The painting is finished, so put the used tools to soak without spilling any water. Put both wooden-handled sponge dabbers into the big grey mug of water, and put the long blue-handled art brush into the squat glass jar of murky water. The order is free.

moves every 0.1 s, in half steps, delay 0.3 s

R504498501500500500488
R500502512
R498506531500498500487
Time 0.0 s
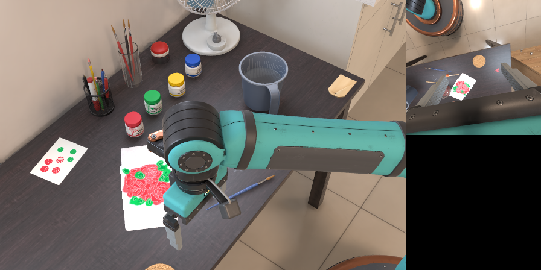C550 R489699368500600500437500422110

R493524556498494498500
R491546577495486495488
R487574588492474489500
R485596593491460483489
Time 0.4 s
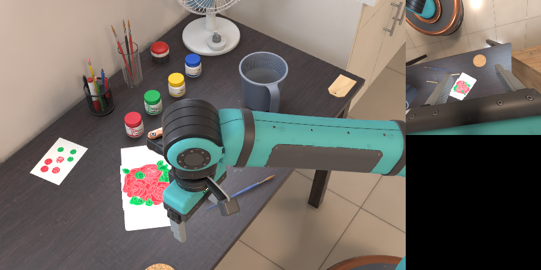C550 R488700371500600499437500422087

R485610593490446478500
R491614587488438472488
R494616585490432467500
R498614582493430467489
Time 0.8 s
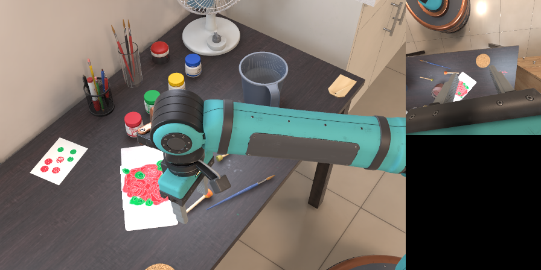C550 R486713385508600495450500413064

R499618580495430466500
R499618578499430465493
R499620578503432465500
R497620580508430466500
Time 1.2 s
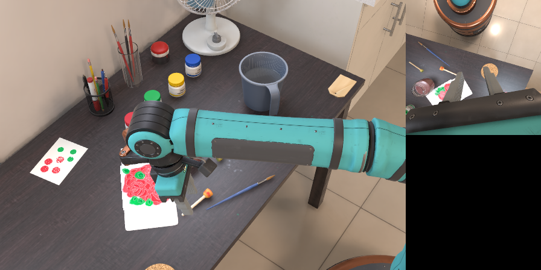C550 R484732399527596496487500401041

R496620582510430467500
R492620585512430469500
R488622586515436473500
R486624586516444477500
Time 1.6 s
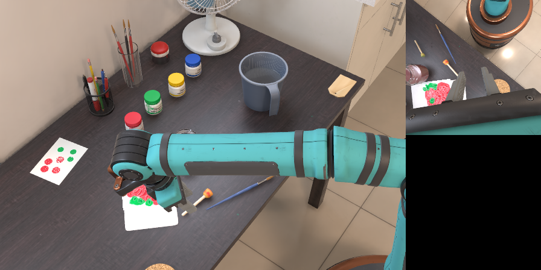C550 R483753412545589512526500403034

R487620580513458483500
R489610569508472490500
R490588555506484497500
R492566540
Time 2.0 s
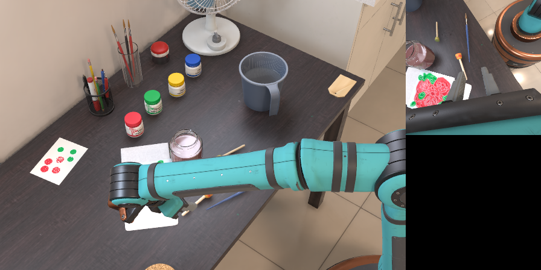C550 R481773426550579535558499419034

R495538525
R499518515
hold
hold
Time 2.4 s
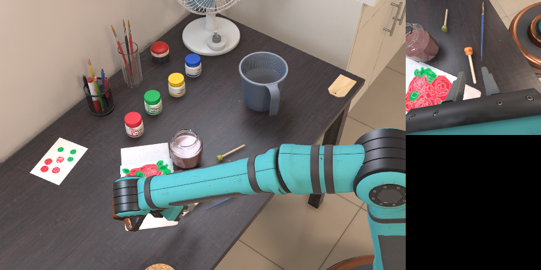C550 R479788435549576542566500424034

R502498500
hold
hold
hold
R504496499
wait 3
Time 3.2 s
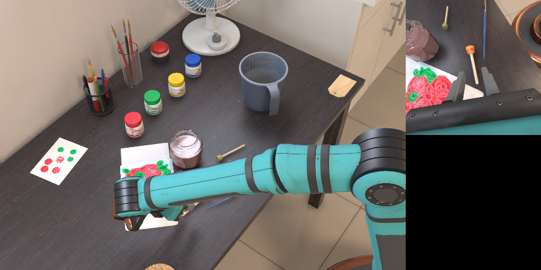C550 R479790436548576542566500425034

hold
R502504502
R505512503
R507526505500498500500
R507536505
R507542503
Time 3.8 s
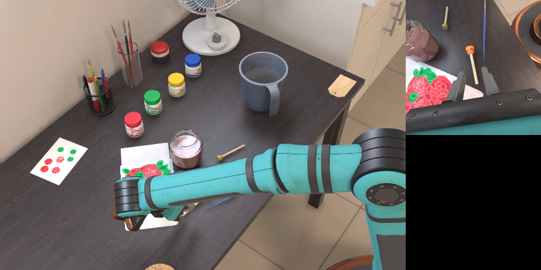C550 R479790436548577542566500425034

R505544503
R504534501
R502524502
R502512502
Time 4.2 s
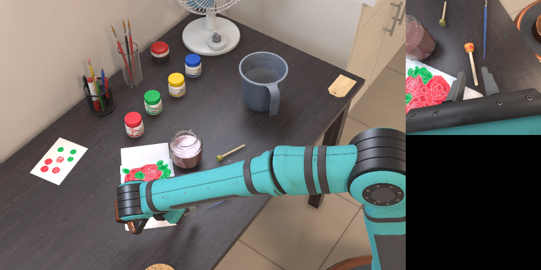C550 R480795437548576543566500425034

hold
hold
R502498500
hold
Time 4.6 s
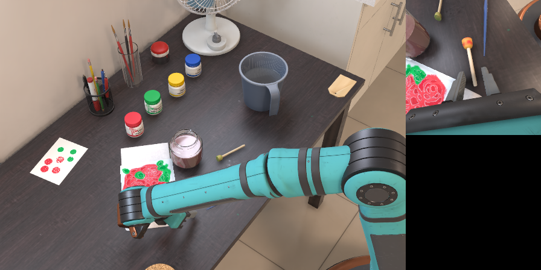C550 R480800437548576543566500425034

hold
R502498500500498500466
hold
hold
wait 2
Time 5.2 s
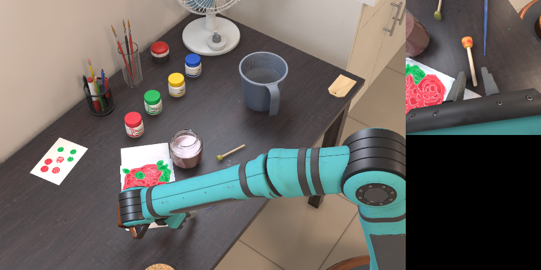C550 R480801437548576543567500425022

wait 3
R502476502
R505452505
R511418516
R521396533
R534380559
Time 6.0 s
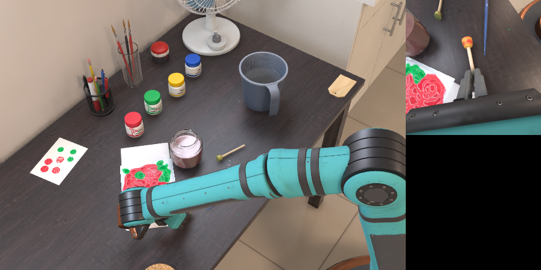C550 R480800437548576543567500426007

R549376582
R559380605
R568390617
R573404624499500504500
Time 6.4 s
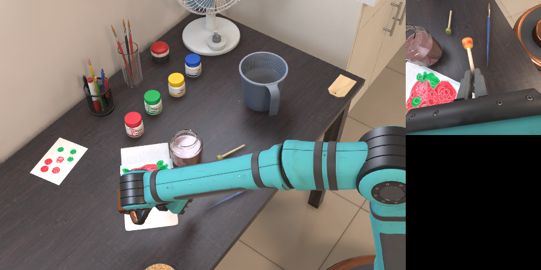C550 R482786442548577543567500426007

R576416626494500509500
R576424628483500520500
R572432629475498527500
R568438629468496535500
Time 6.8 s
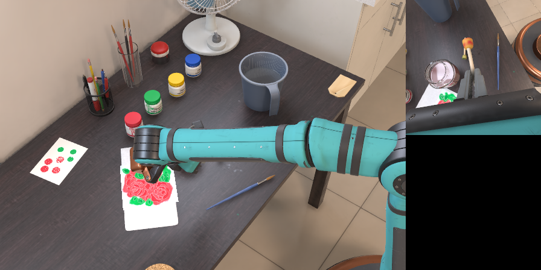C550 R492767460547577542567500426007

R566444630467496539500
R568448629465496541500
R570452631463498542500
R573458632463498540500
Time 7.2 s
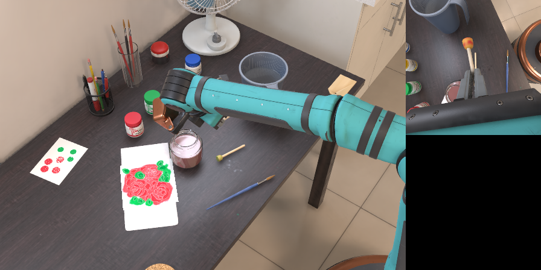C550 R504756481536588532567499426007

R576464636463498540500
R577468634466496537500
R576472630468496535500
R570480619476498525500
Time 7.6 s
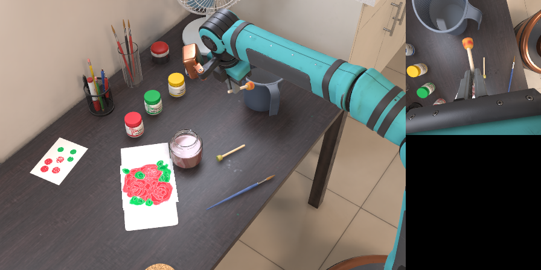C550 R515748502514598512569499427007

R559490605483500518500
R547498583491500508500
R534500559
R521500533
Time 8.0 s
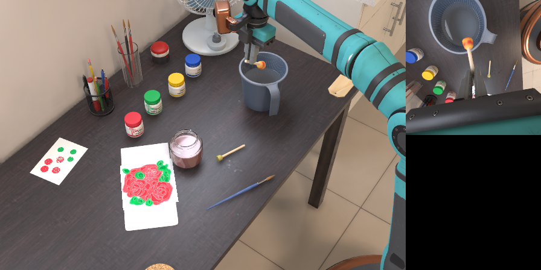C550 R527744524493600493570500429007

hold
hold
hold
hold
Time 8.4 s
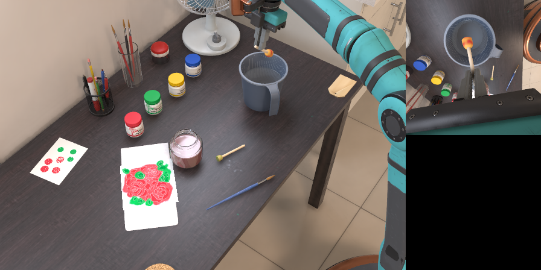C550 R533744537490599489570499429007

hold
hold
R499496496
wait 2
R499510496
R499524496
R499546494
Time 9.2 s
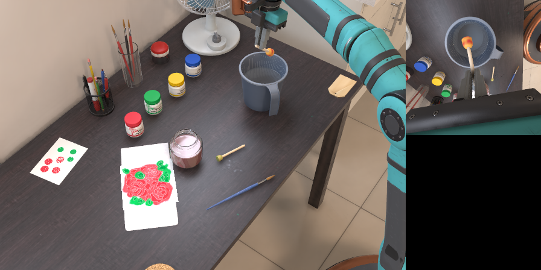C550 R534744537490599489570499429007

R501564494
R503582495500500502500
R504594497
R504592499
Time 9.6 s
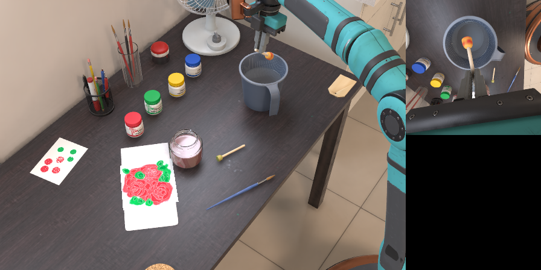C550 R533749537490599489570499429007

R502580500
R500560500
R500540498
R500522498
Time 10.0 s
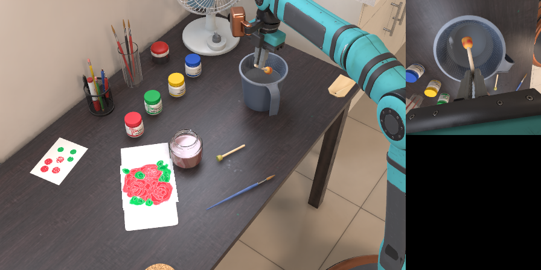C550 R534764537489599489570500429007

hold
hold
hold
R500498498500500500527
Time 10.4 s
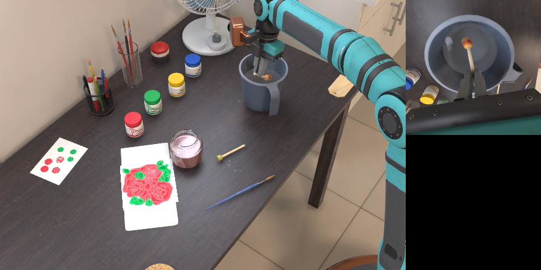C550 R534771537489599489570500429007

hold
hold
hold
hold
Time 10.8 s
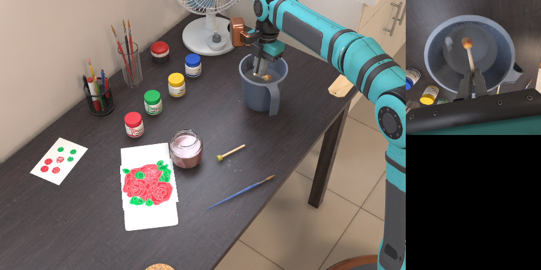C550 R534771537489599489570500429019

hold
hold
hold
R500474498
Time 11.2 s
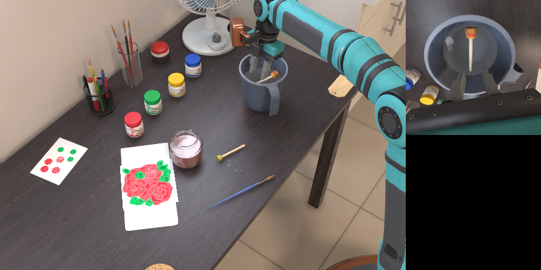C550 R534771537489599489570500429034

R499450494
R493424477502500498500
R486414452503502495500
R477430413510504490500
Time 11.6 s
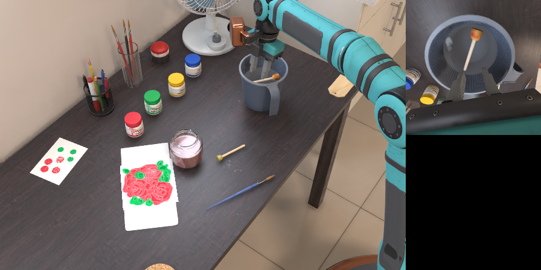C550 R534770537489599489570500429034

R470454377517508482500
R467488352523512473500
R467512343530516466500
R470530345533518461500
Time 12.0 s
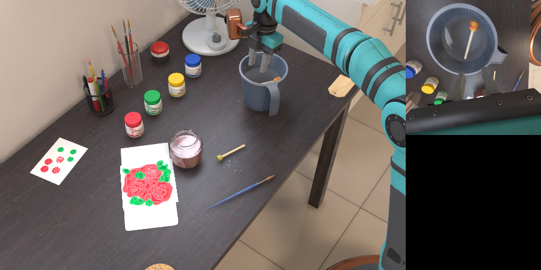C550 R531758529492599492569500428034

R472542348533518459500
R471546353533518459500
R472550355530518457500
R472552357530518455500
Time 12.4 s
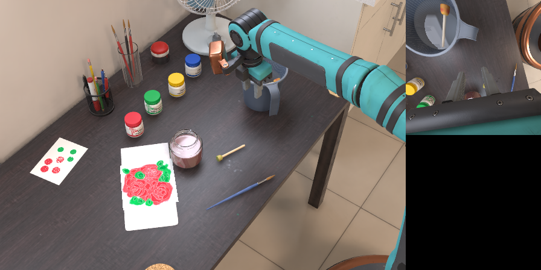C550 R526760504512599509562499422034

R474556356528518456500
R474560358525518460500
R471564363520516466500
R472566379513512475500
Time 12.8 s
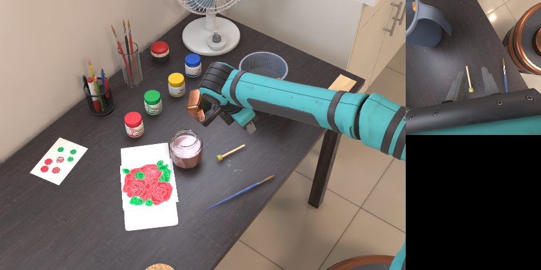C550 R521769480537590523554500416034

R472564399507508484500
R479554425502504491500
R483540446
R492524469
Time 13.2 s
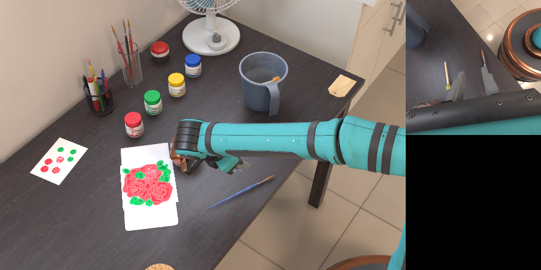C550 R517780458556577530547501412034

R497510484
hold
hold
hold
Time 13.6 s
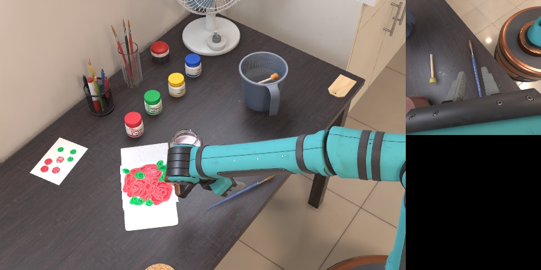C550 R514786449558576530546501411034

hold
hold
R502498502
R505498503
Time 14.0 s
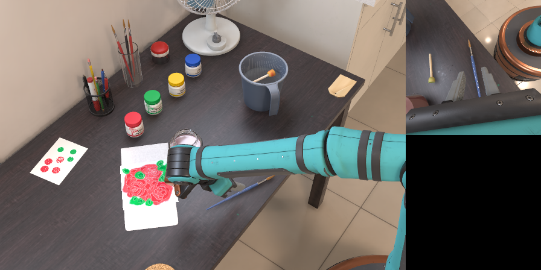C550 R514786449558576530546500411034

hold
hold
hold
hold
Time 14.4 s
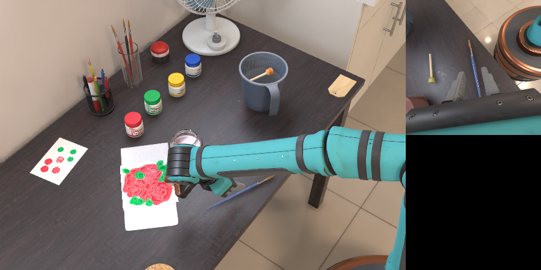C550 R514786449558576530546500411034

hold
hold
hold
hold
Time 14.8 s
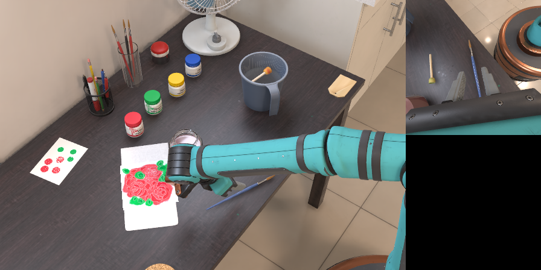C550 R514786449558576530546500411034

hold
hold
hold
hold
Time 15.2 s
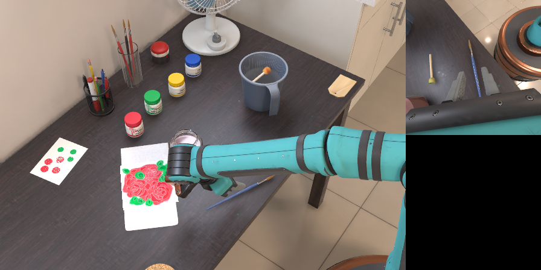C550 R514786449558576530546500411034

hold
R502508502
R502520502
R503536504
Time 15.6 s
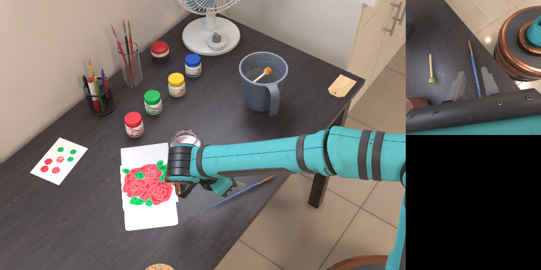C550 R514786449558576530546500411034

R503550504
R505556503
R503556504
R502544502
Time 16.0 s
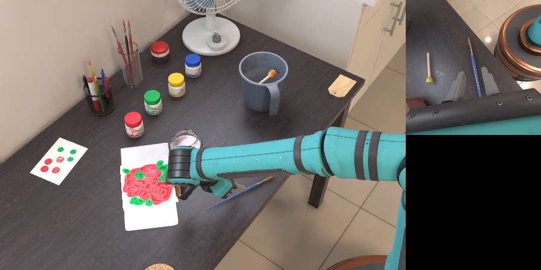C550 R514790450558576530546500411034

R502530500
R504516499
hold
hold
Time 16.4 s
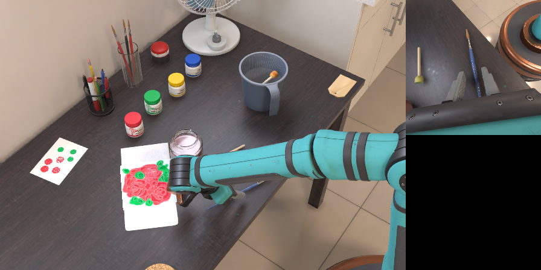C550 R514799450558576530546500411034

hold
hold
hold
hold
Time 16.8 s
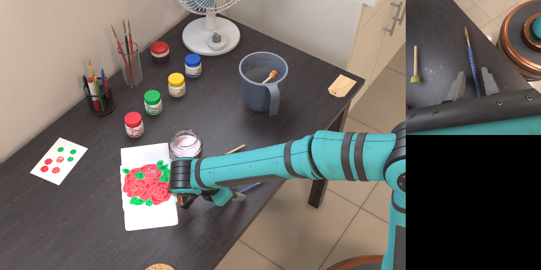C550 R515801450558576530546500411034

hold
R502498500500498500466
hold
hold
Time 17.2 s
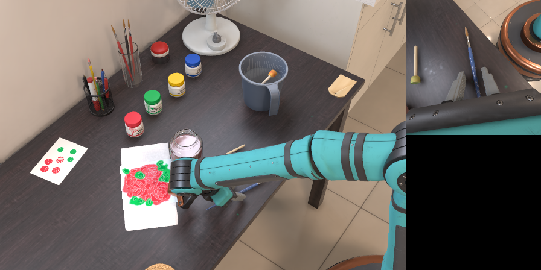C550 R515801450558576530546500411034

hold
hold
hold
hold
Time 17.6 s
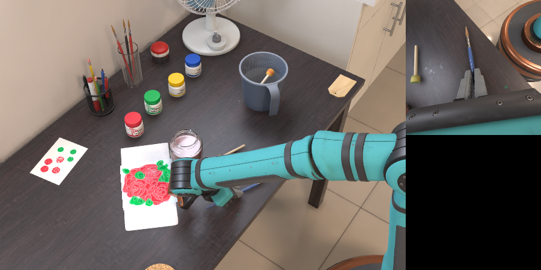C550 R515801450558576530546500411007

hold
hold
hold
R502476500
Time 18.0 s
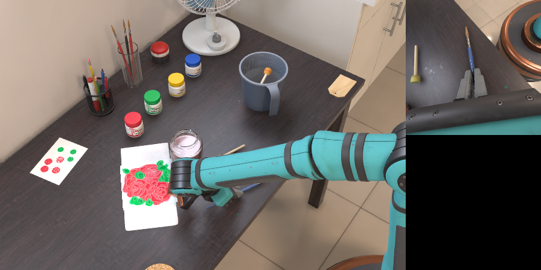C550 R515801450558576530546500411006

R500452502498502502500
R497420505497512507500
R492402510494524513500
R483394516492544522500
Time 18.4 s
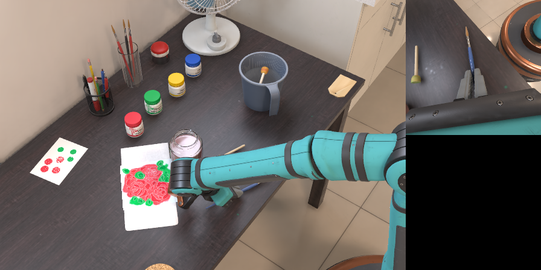C550 R515800450558576530546500411006

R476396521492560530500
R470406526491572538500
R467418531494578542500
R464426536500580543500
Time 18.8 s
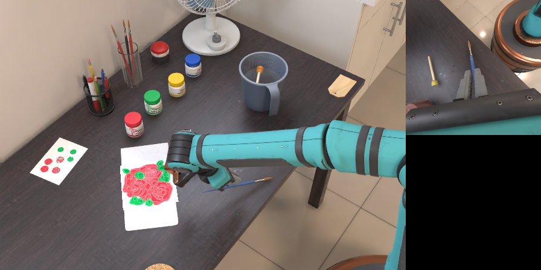C550 R513784452555582519532500405007

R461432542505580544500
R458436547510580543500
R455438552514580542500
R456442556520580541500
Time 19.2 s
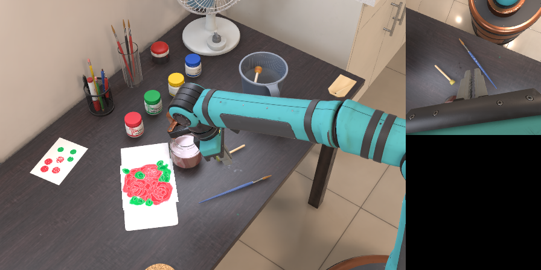C550 R507771457537593496488500401007

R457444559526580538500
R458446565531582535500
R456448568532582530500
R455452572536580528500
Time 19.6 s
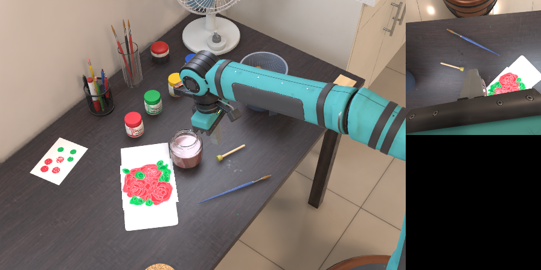C550 R499761466511599493445500417000

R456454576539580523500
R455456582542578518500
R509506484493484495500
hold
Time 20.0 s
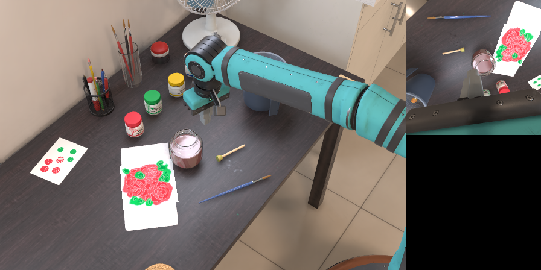C550 R492753477494599510413500451000

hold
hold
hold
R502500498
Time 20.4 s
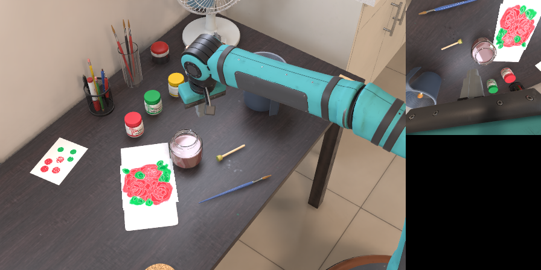C550 R491752479494599513410501456000

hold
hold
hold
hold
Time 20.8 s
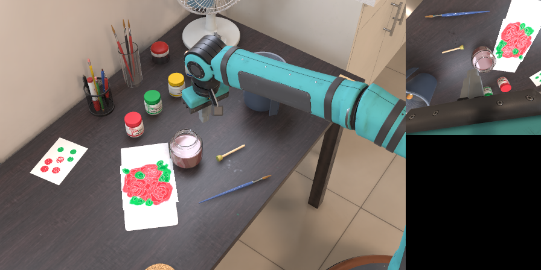C550 R492753477494599510414500450000

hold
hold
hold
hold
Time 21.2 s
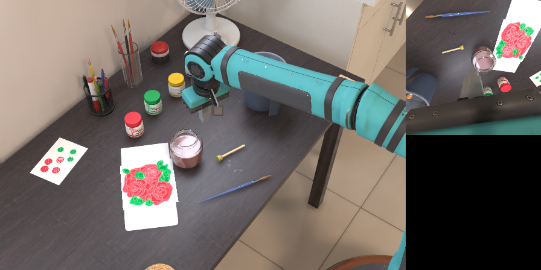C550 R492753477494599510414500449000

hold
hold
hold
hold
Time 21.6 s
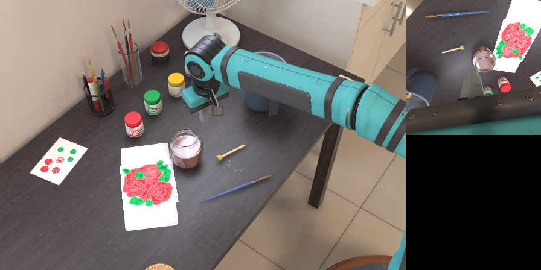C550 R492753477494599510414500449000

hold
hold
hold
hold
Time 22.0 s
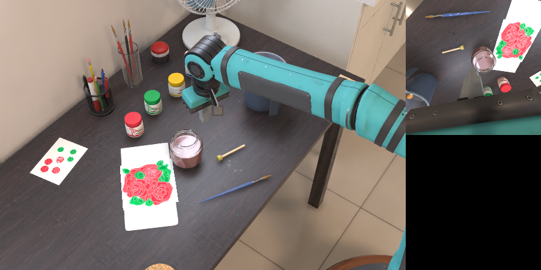C550 R492753477494599510414500449000

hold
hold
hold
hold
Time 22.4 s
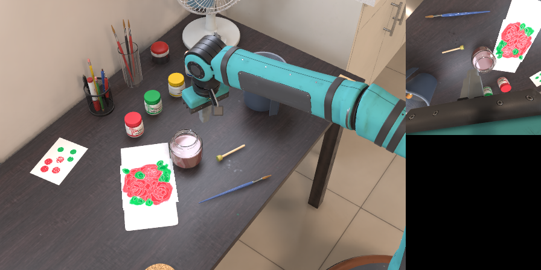C550 R492753477494599510414500449000

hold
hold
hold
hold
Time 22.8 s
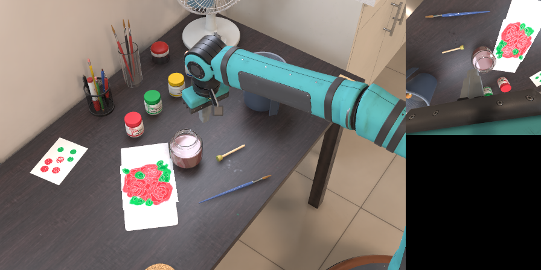C550 R492753477494599510414500449000

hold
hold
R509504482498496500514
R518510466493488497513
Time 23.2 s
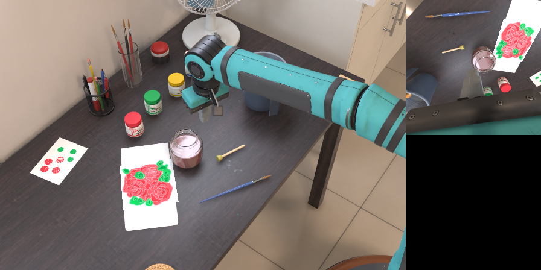C550 R492753477494599510414500449000

R527520450486474492500
R532530445481460485506
R532536447475444478500
R533542451472432473512
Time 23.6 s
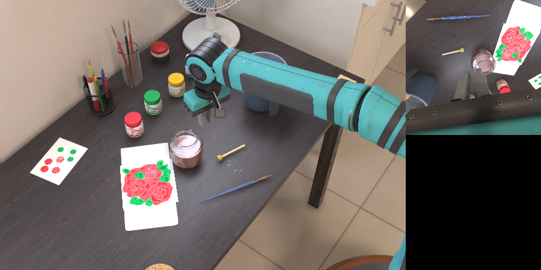C550 R493754474495600508416500446013

R532544455472426469500
R530546457475424464519
R531546461478424461500
R530546468484422458500
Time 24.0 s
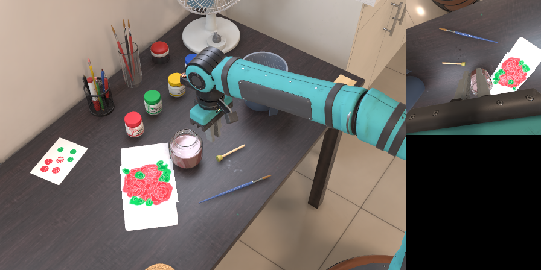C550 R499761465507600495436500423014

R529548472487422456500
R528548474493422454500
R526548477497426456500
R526548479502428459505
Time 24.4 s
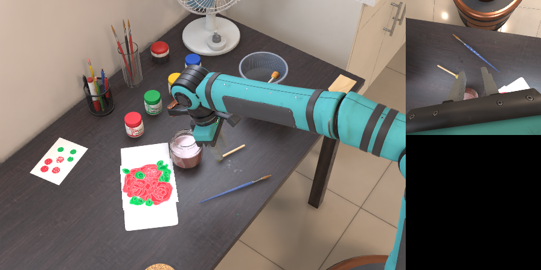C550 R504769459532594492476500403032

R525552481505438464500
R523556481507448472500
R519552482504466481497
R515544483
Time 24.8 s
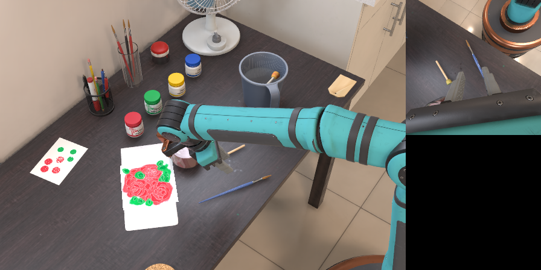C550 R508777456555583510519499402037

R510528488
hold
hold
hold
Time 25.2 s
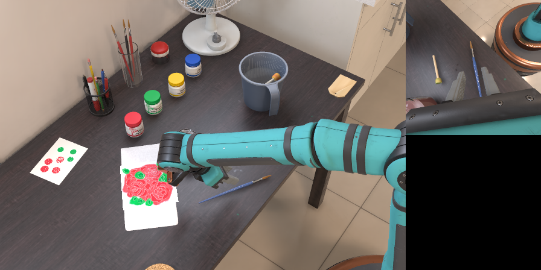C550 R511786453560576523537498407034

hold
hold
hold
hold
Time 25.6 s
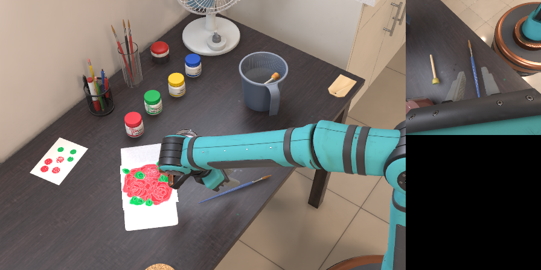C550 R511787452560576523537498407034

hold
hold
hold
hold
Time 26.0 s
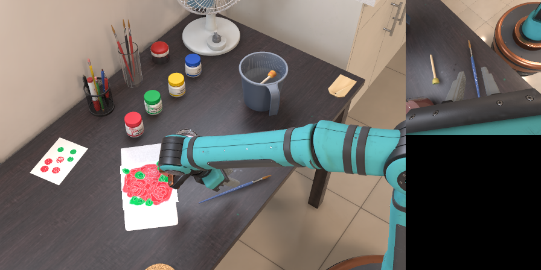C550 R511787452560577523537498407034

hold
R502508500
R502518500502498500500
R504536499
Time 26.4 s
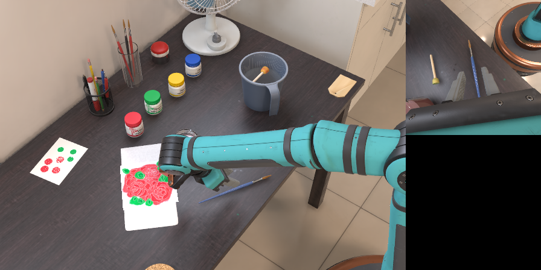C550 R511787452560577523537498407034

R504548499
R504554499
R502554502500500502500
R502544500
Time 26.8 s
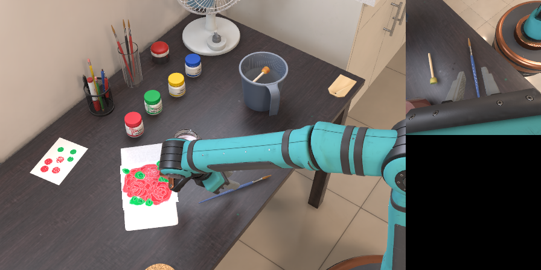C550 R511791452560576524538499407034

R500530500
R500516500
hold
hold
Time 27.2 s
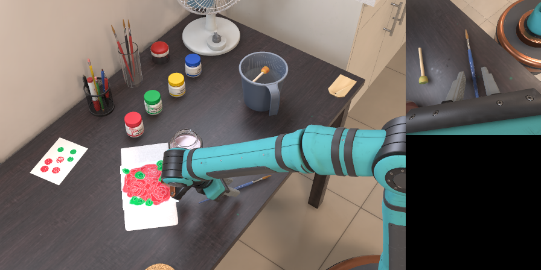C550 R511799452560576524538499407034

R502498500
hold
hold
hold
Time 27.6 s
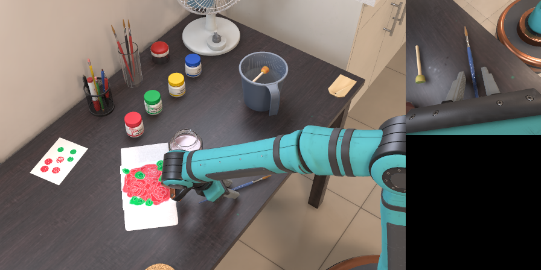C550 R511801453560577524538499407034

hold
R502498500500500500466
hold
hold
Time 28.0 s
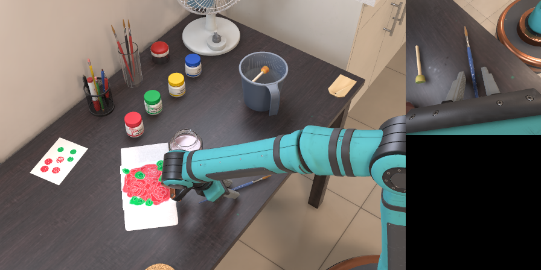C550 R511801452560577524538499407034

hold
hold
hold
hold
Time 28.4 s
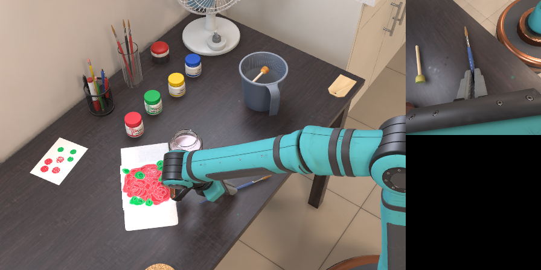C550 R511801452560576524538499407006

hold
R502494500
R502476498
R500452500
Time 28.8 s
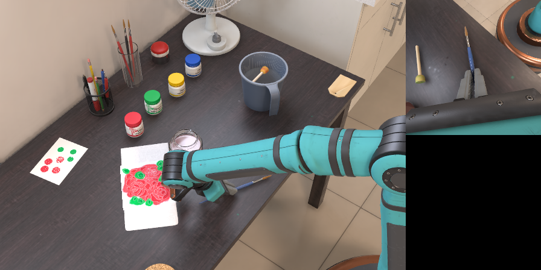C550 R511801452560576524538499407006

R497420505
R492396514500504502500
R484380523496520511500
R476376533494540522500
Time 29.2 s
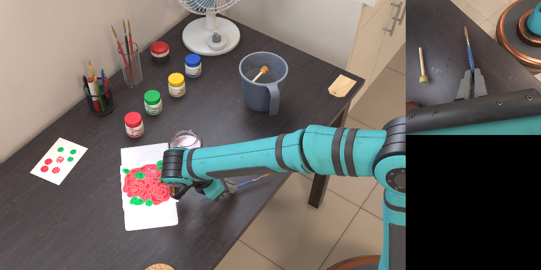C550 R511797452560577524538499407006

R470390536492560532500
R468410537494572540500
R468428533499580545500
R466438535503582546500
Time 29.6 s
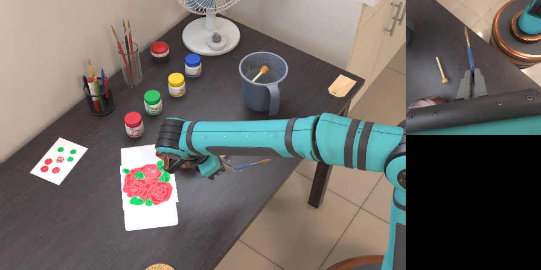C550 R508778456556581515526500403006

R463442538509582545500
R459444543515580544500
R459448549521580543500
R459450553524580540500
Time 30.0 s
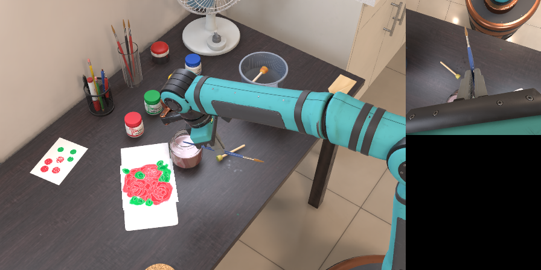C550 R502766462536593493481500402006

R461454559530582537500
R459456561533582534500
R460458565539582531500
R460458569542580526500
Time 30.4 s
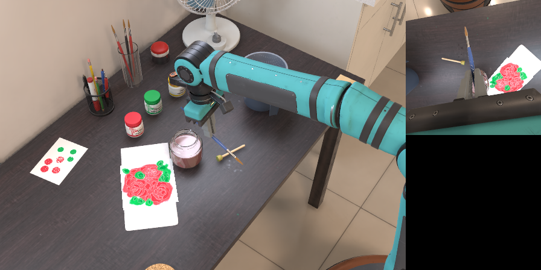C550 R495758470509599493439500421006

R461458573543578520500
R460460577543576514500
R457466582538564509500
R455474582532550506500
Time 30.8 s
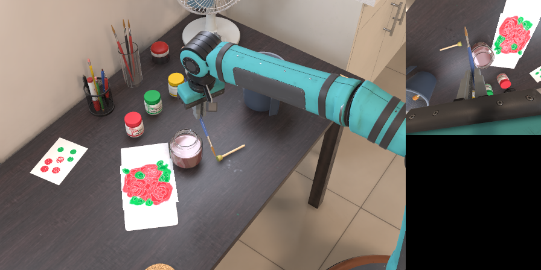C550 R488751481493599513410500457006

R459484573521532502500
R468492557
R482496532
R492498514
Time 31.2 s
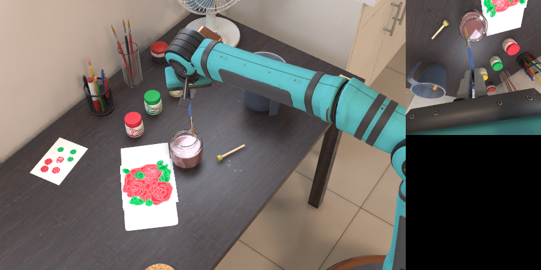C550 R481746494496594535400499491006

hold
hold
R500498500
hold
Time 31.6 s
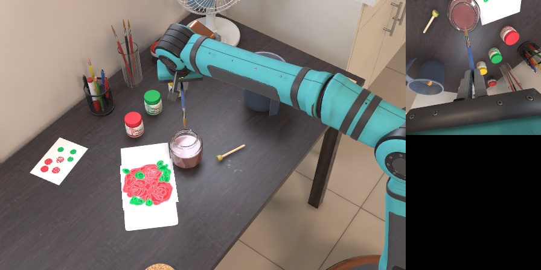C550 R478745500498593538400500496006

hold
hold
hold
hold
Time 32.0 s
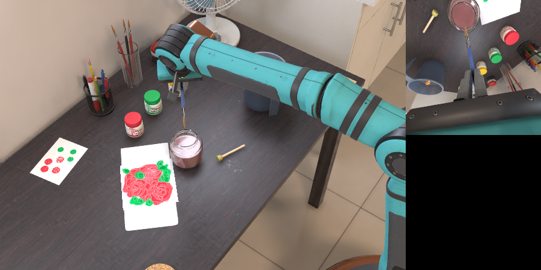C550 R477746500498592538400500496006

R502500500
R504508497
R503520493
R502534489
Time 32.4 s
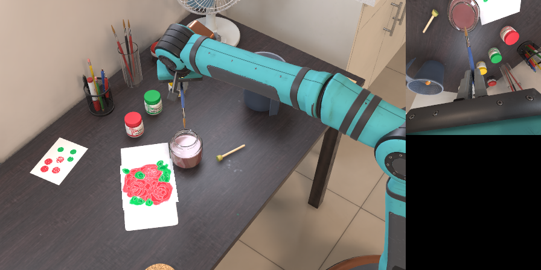C550 R477746500498592538400500496006

R501548485
R502564481
R504574477
R503580473
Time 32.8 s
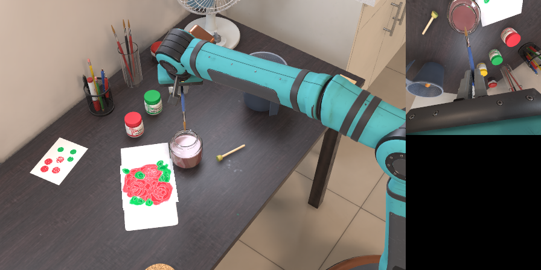C550 R478749499498592538400500496006

R502578471
R503570475
R504558479
R503542485
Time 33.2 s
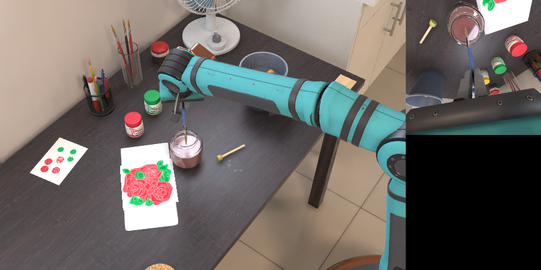C550 R478762496498592538400500496006

R502528487
R502514491
hold
hold
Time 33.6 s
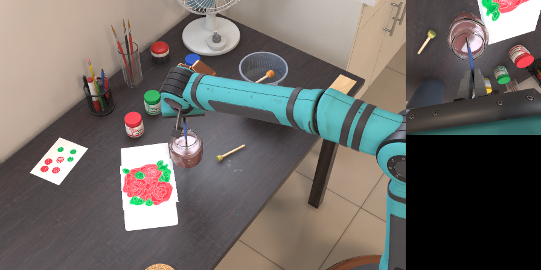C550 R478772493498592538400500496006

hold
hold
hold
hold
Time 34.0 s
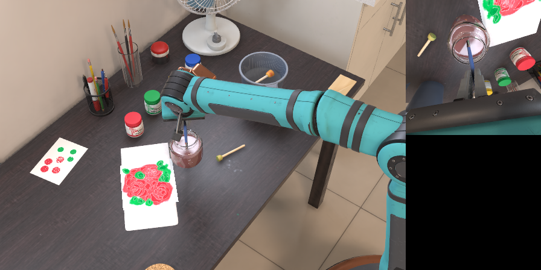C550 R478773492498592538400500496006

hold
R500498500500500502528
hold
hold
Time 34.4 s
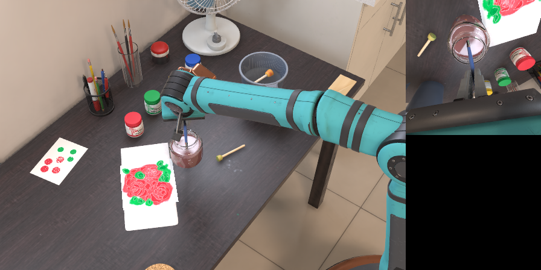C550 R478773492498592538400500496006

hold
hold
hold
hold
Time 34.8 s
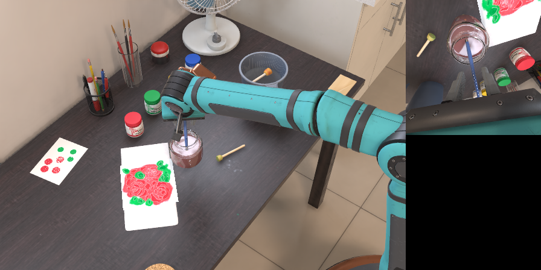C550 R478773492498592538400499496034

hold
R502496498
hold
hold
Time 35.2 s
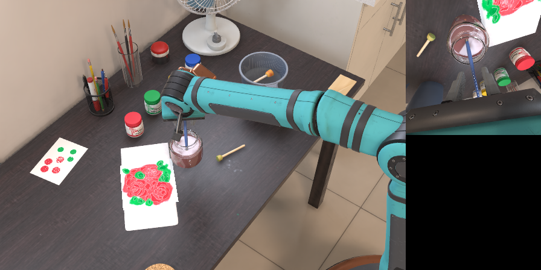C550 R478773492498592538400499496034

R502498498
hold
R502494498
R503478493
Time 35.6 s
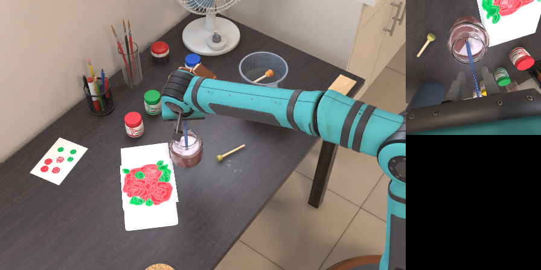C550 R478773492497592538400499496034

R506456491500502500500
R526440485496508499500
R548438483490518500500
R570466484476536501500
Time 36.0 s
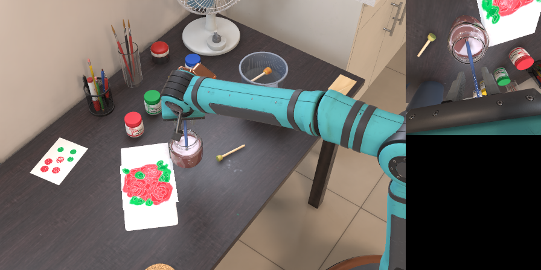C550 R478772491497592538400499496034

R583498488464554505500
R586530491457568508500
R582548492454574513500
R574554494454576517500
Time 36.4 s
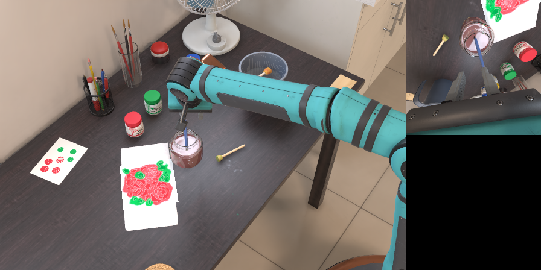C550 R486763489501595531400499508034

R570558494455576521500
R562558496458574526500
R558560495463570528500
R552562496470560526500
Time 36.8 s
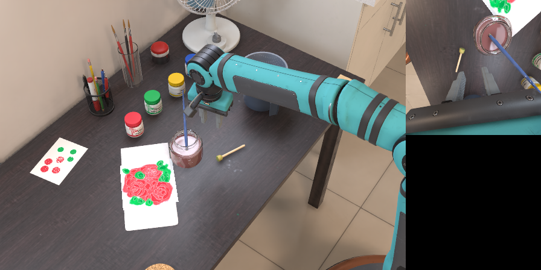C550 R499771488501600505412498548034

R546566497480548522500
R538560497489530514500
R528548499493516507500
R516530499498506502500
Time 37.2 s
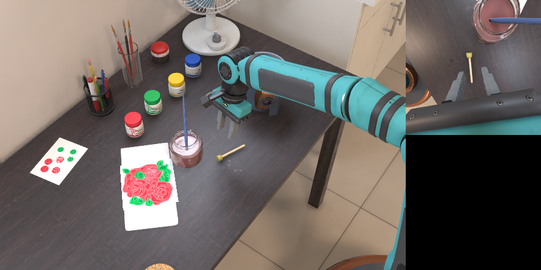C550 R508782487484598487437500578034

R508514498
hold
hold
hold
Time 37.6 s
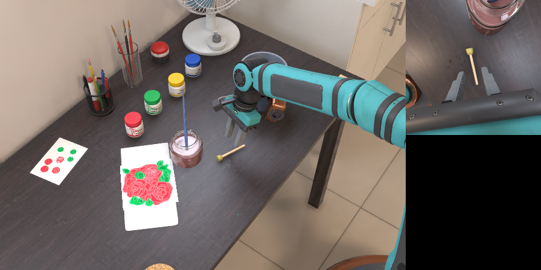C550 R512790487478596485446500584034

hold
hold
hold
hold
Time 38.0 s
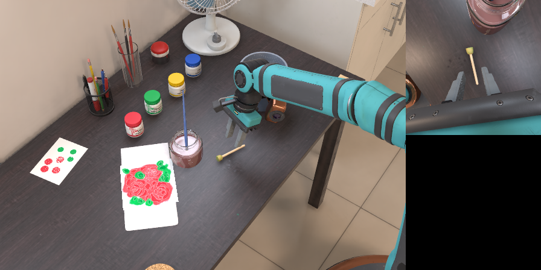C550 R512790487478596486446500584034

hold
hold
hold
hold
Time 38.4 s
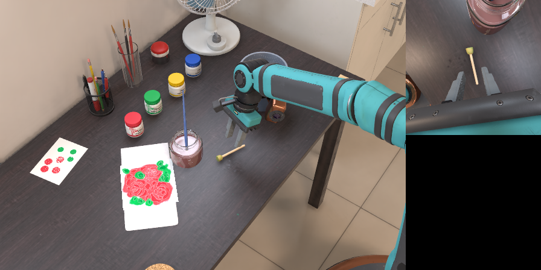C550 R512790487478596486446500584034

hold
hold
R502506498
R502514498
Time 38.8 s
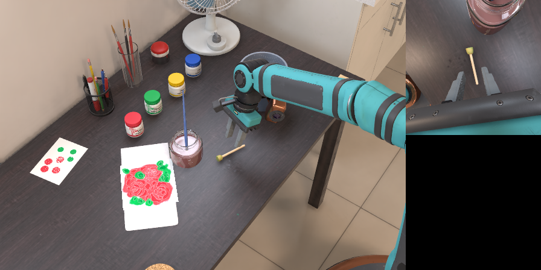C550 R512790487478596486446500584034

R502530498
R500540498
R502548498
R501546496
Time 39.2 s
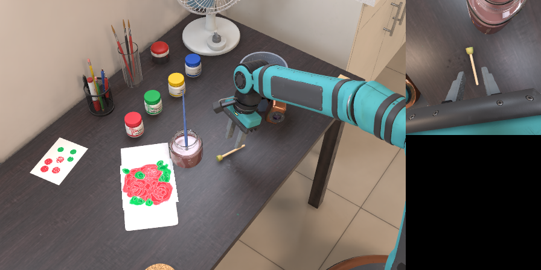C550 R512791487478596486446500584034

R502536498
R500526498
hold
hold
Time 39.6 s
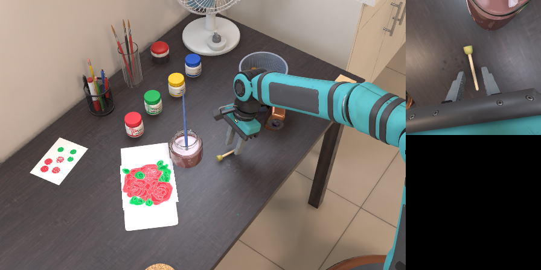C550 R512799487478596486446500584034

hold
hold
hold
hold
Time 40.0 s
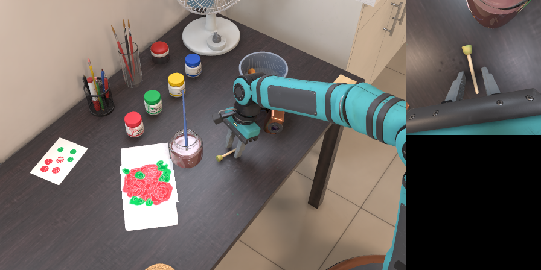C550 R512802487478596486446500584034

hold
hold
R502498498500500500466
hold
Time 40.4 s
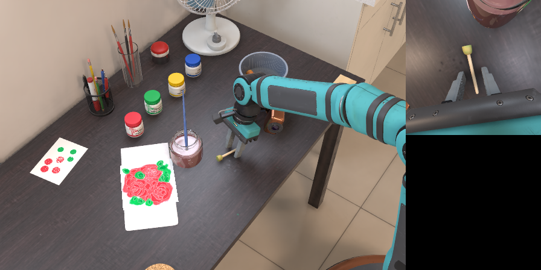C550 R512802487478596486446500584034

hold
R500498498
hold
hold
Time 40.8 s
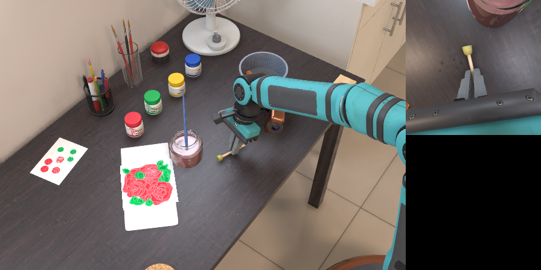C550 R512802487478596486446500584005

hold
hold
hold
hold
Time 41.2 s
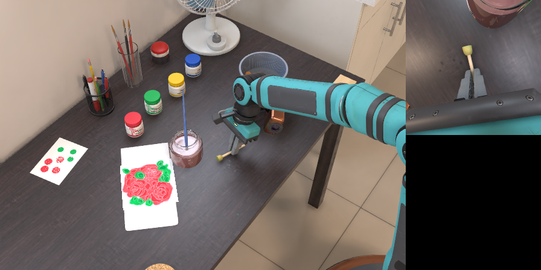C550 R512802487478596486446500584005

hold
R502478498
R502456498
R505424503502500498500
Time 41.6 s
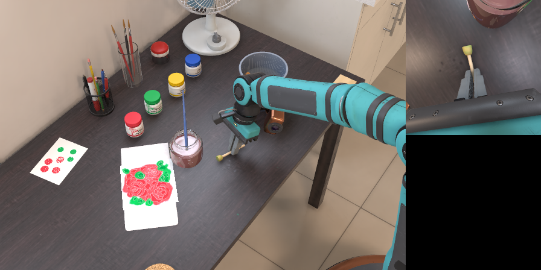C550 R512802487478596486446500584005

R509400513505500493500
R516378529511500484500
R525364546519498472500
R537362564525498462500
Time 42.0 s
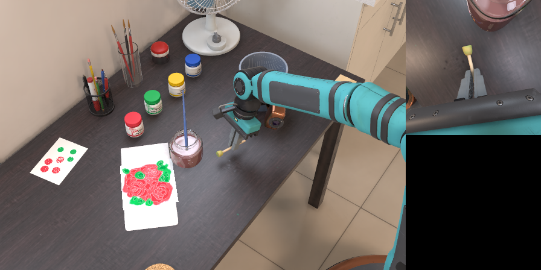C550 R512795487478597486446500584005

R546368579530496455500
R553378596531498451500
R560390607533496451500
R564404618533498451500
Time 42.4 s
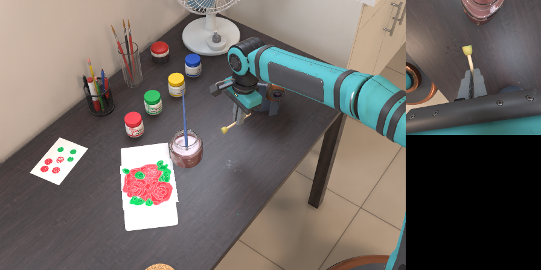C550 R517773495493600496445500584005

R569416625533496451500
R570434631532498455500
R568452631529498460500
R561476623522498469500
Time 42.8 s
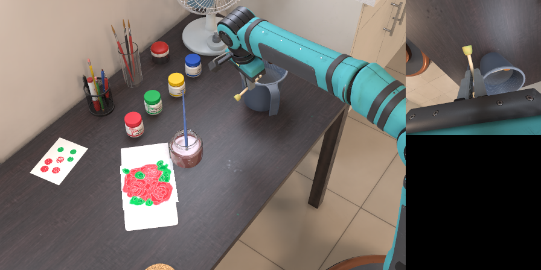C550 R526755513520597514444500583005

R553494606516498478500
R538508580
R527514556
R514512530
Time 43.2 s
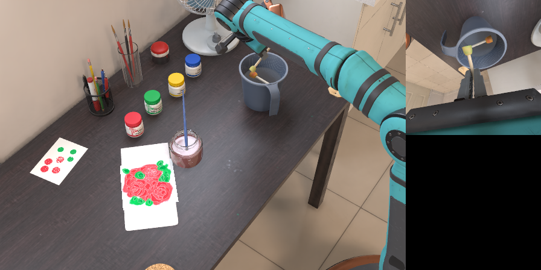C550 R537748534539588528443500582005

R507508513502500498500
hold
hold
hold
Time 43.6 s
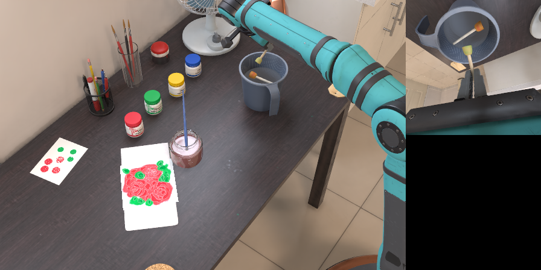C550 R541750543542586530442500582005

hold
hold
hold
R499496496
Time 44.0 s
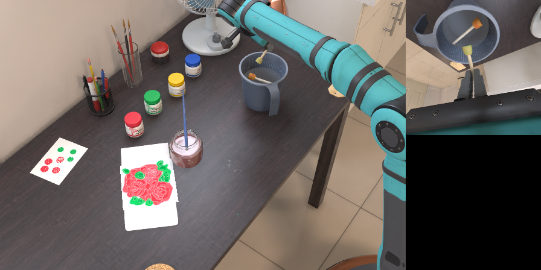C550 R541751544543585530442500582005

hold
hold
hold
hold
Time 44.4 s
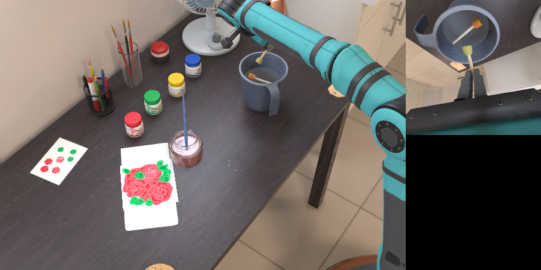C550 R541751544543585530442500582005

hold
hold
R502510498
R500524498
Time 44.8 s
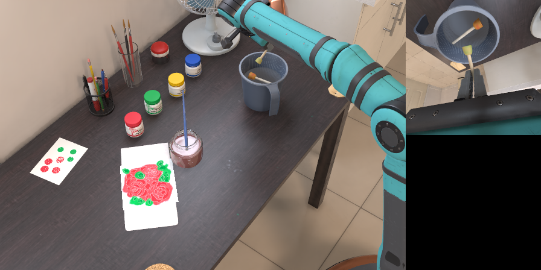C550 R541750543543585530442500582005

R499546496
R497564496
R497580494
R499590496
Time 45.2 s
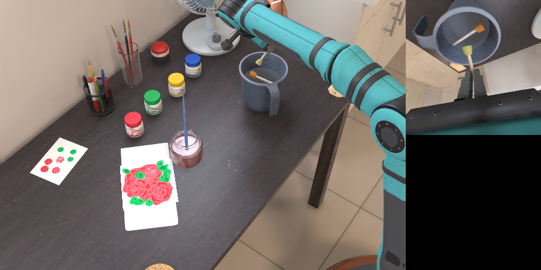C550 R541753543543585530442500582005

R499588496
R499578496
R499560496
R499542496
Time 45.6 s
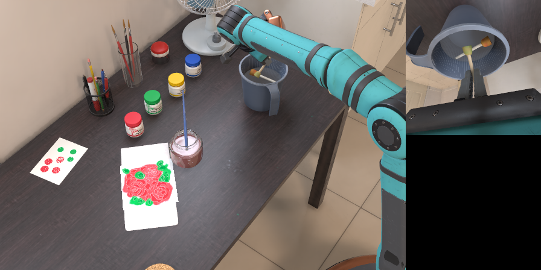C550 R541766543543585530442500582005

R499522496
hold
hold
hold
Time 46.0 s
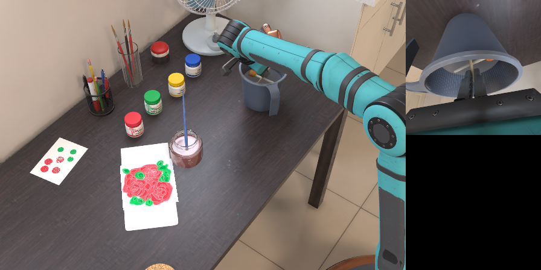C550 R541777543543585530442500582005

hold
hold
R500498498500500500529
hold
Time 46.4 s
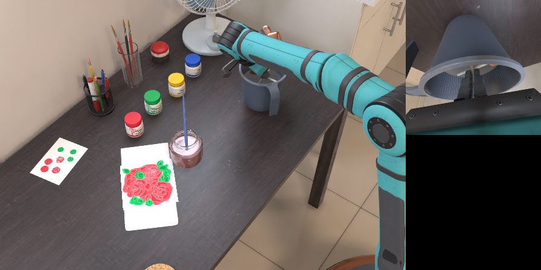C550 R541778543543585530442500582005

hold
hold
hold
hold
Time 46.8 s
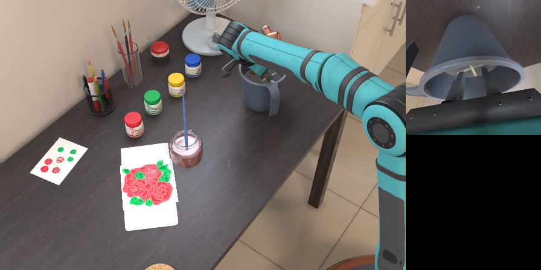C550 R540778543543585530442500582034

hold
R499478496
R497458494
R492428491
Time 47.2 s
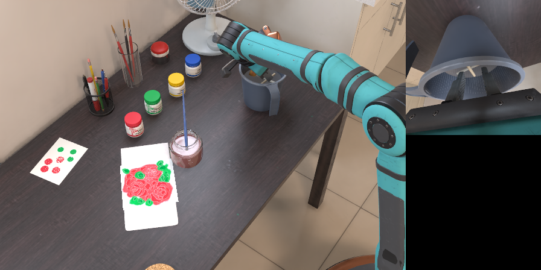C550 R540778543543585530442500582034

R490406490
R490386490
R489374488
R489378488
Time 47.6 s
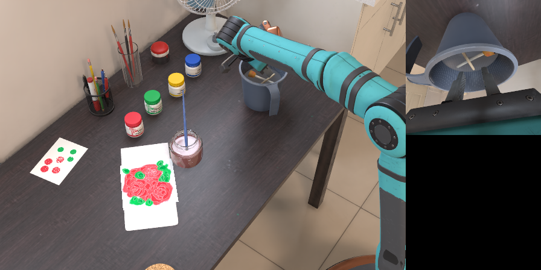C550 R540771542543585530442500582034

R487390488
R490414490
R493436493
R497462494
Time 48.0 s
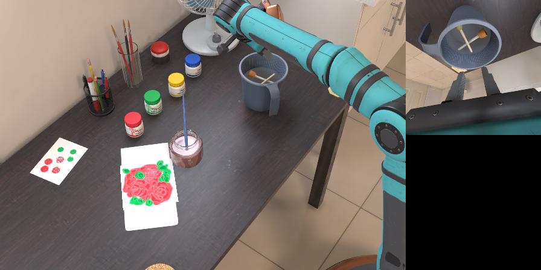C550 R538751541543585530442500582034

hold
R500492498
hold
hold
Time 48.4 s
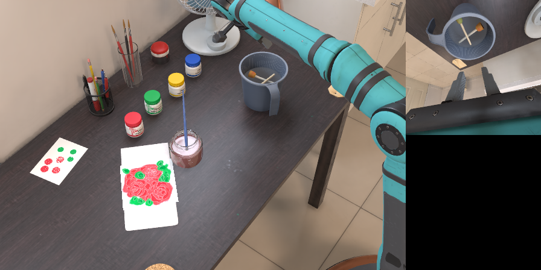C550 R537742540543585530442500582034

hold
hold
hold
hold
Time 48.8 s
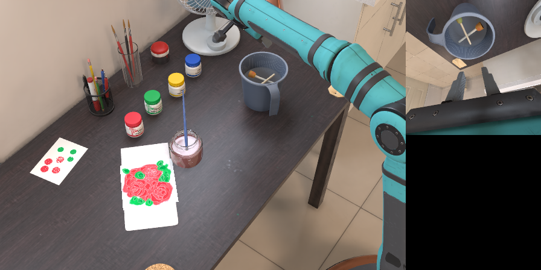C550 R536741540543585530442500582034

hold
hold
hold
hold
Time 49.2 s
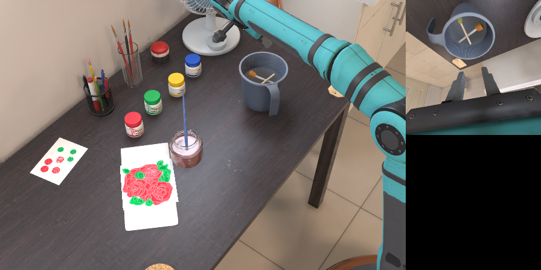C550 R536741540543585530442500582034

hold
hold
hold
hold
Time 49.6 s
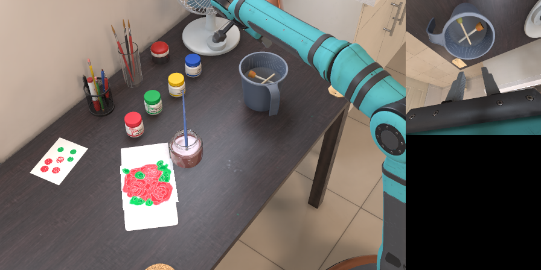C550 R536741540543585530442500582034

hold
hold
hold
hold
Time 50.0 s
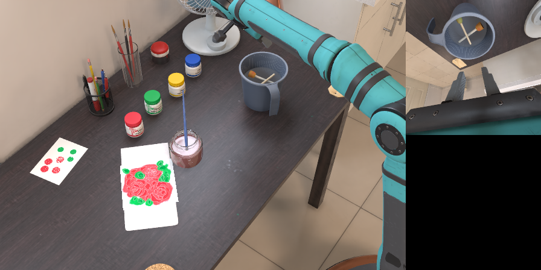C550 R536741540543585530442500582034

hold
hold
hold
hold
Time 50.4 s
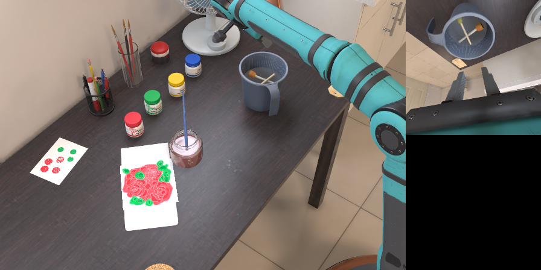C550 R536741540543585530442500582034

hold
hold
hold
hold
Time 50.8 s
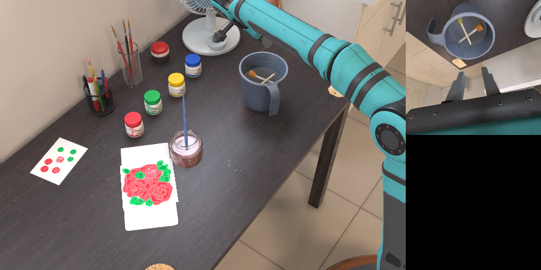C550 R536741540543585530442500582034

hold
hold
hold
hold
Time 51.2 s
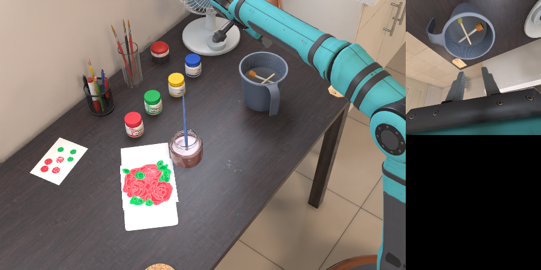C550 R536741540543585530442500582034

hold
hold
hold
hold
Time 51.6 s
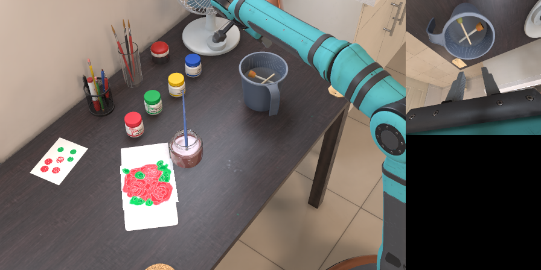C550 R536741540543585530442500582034

done
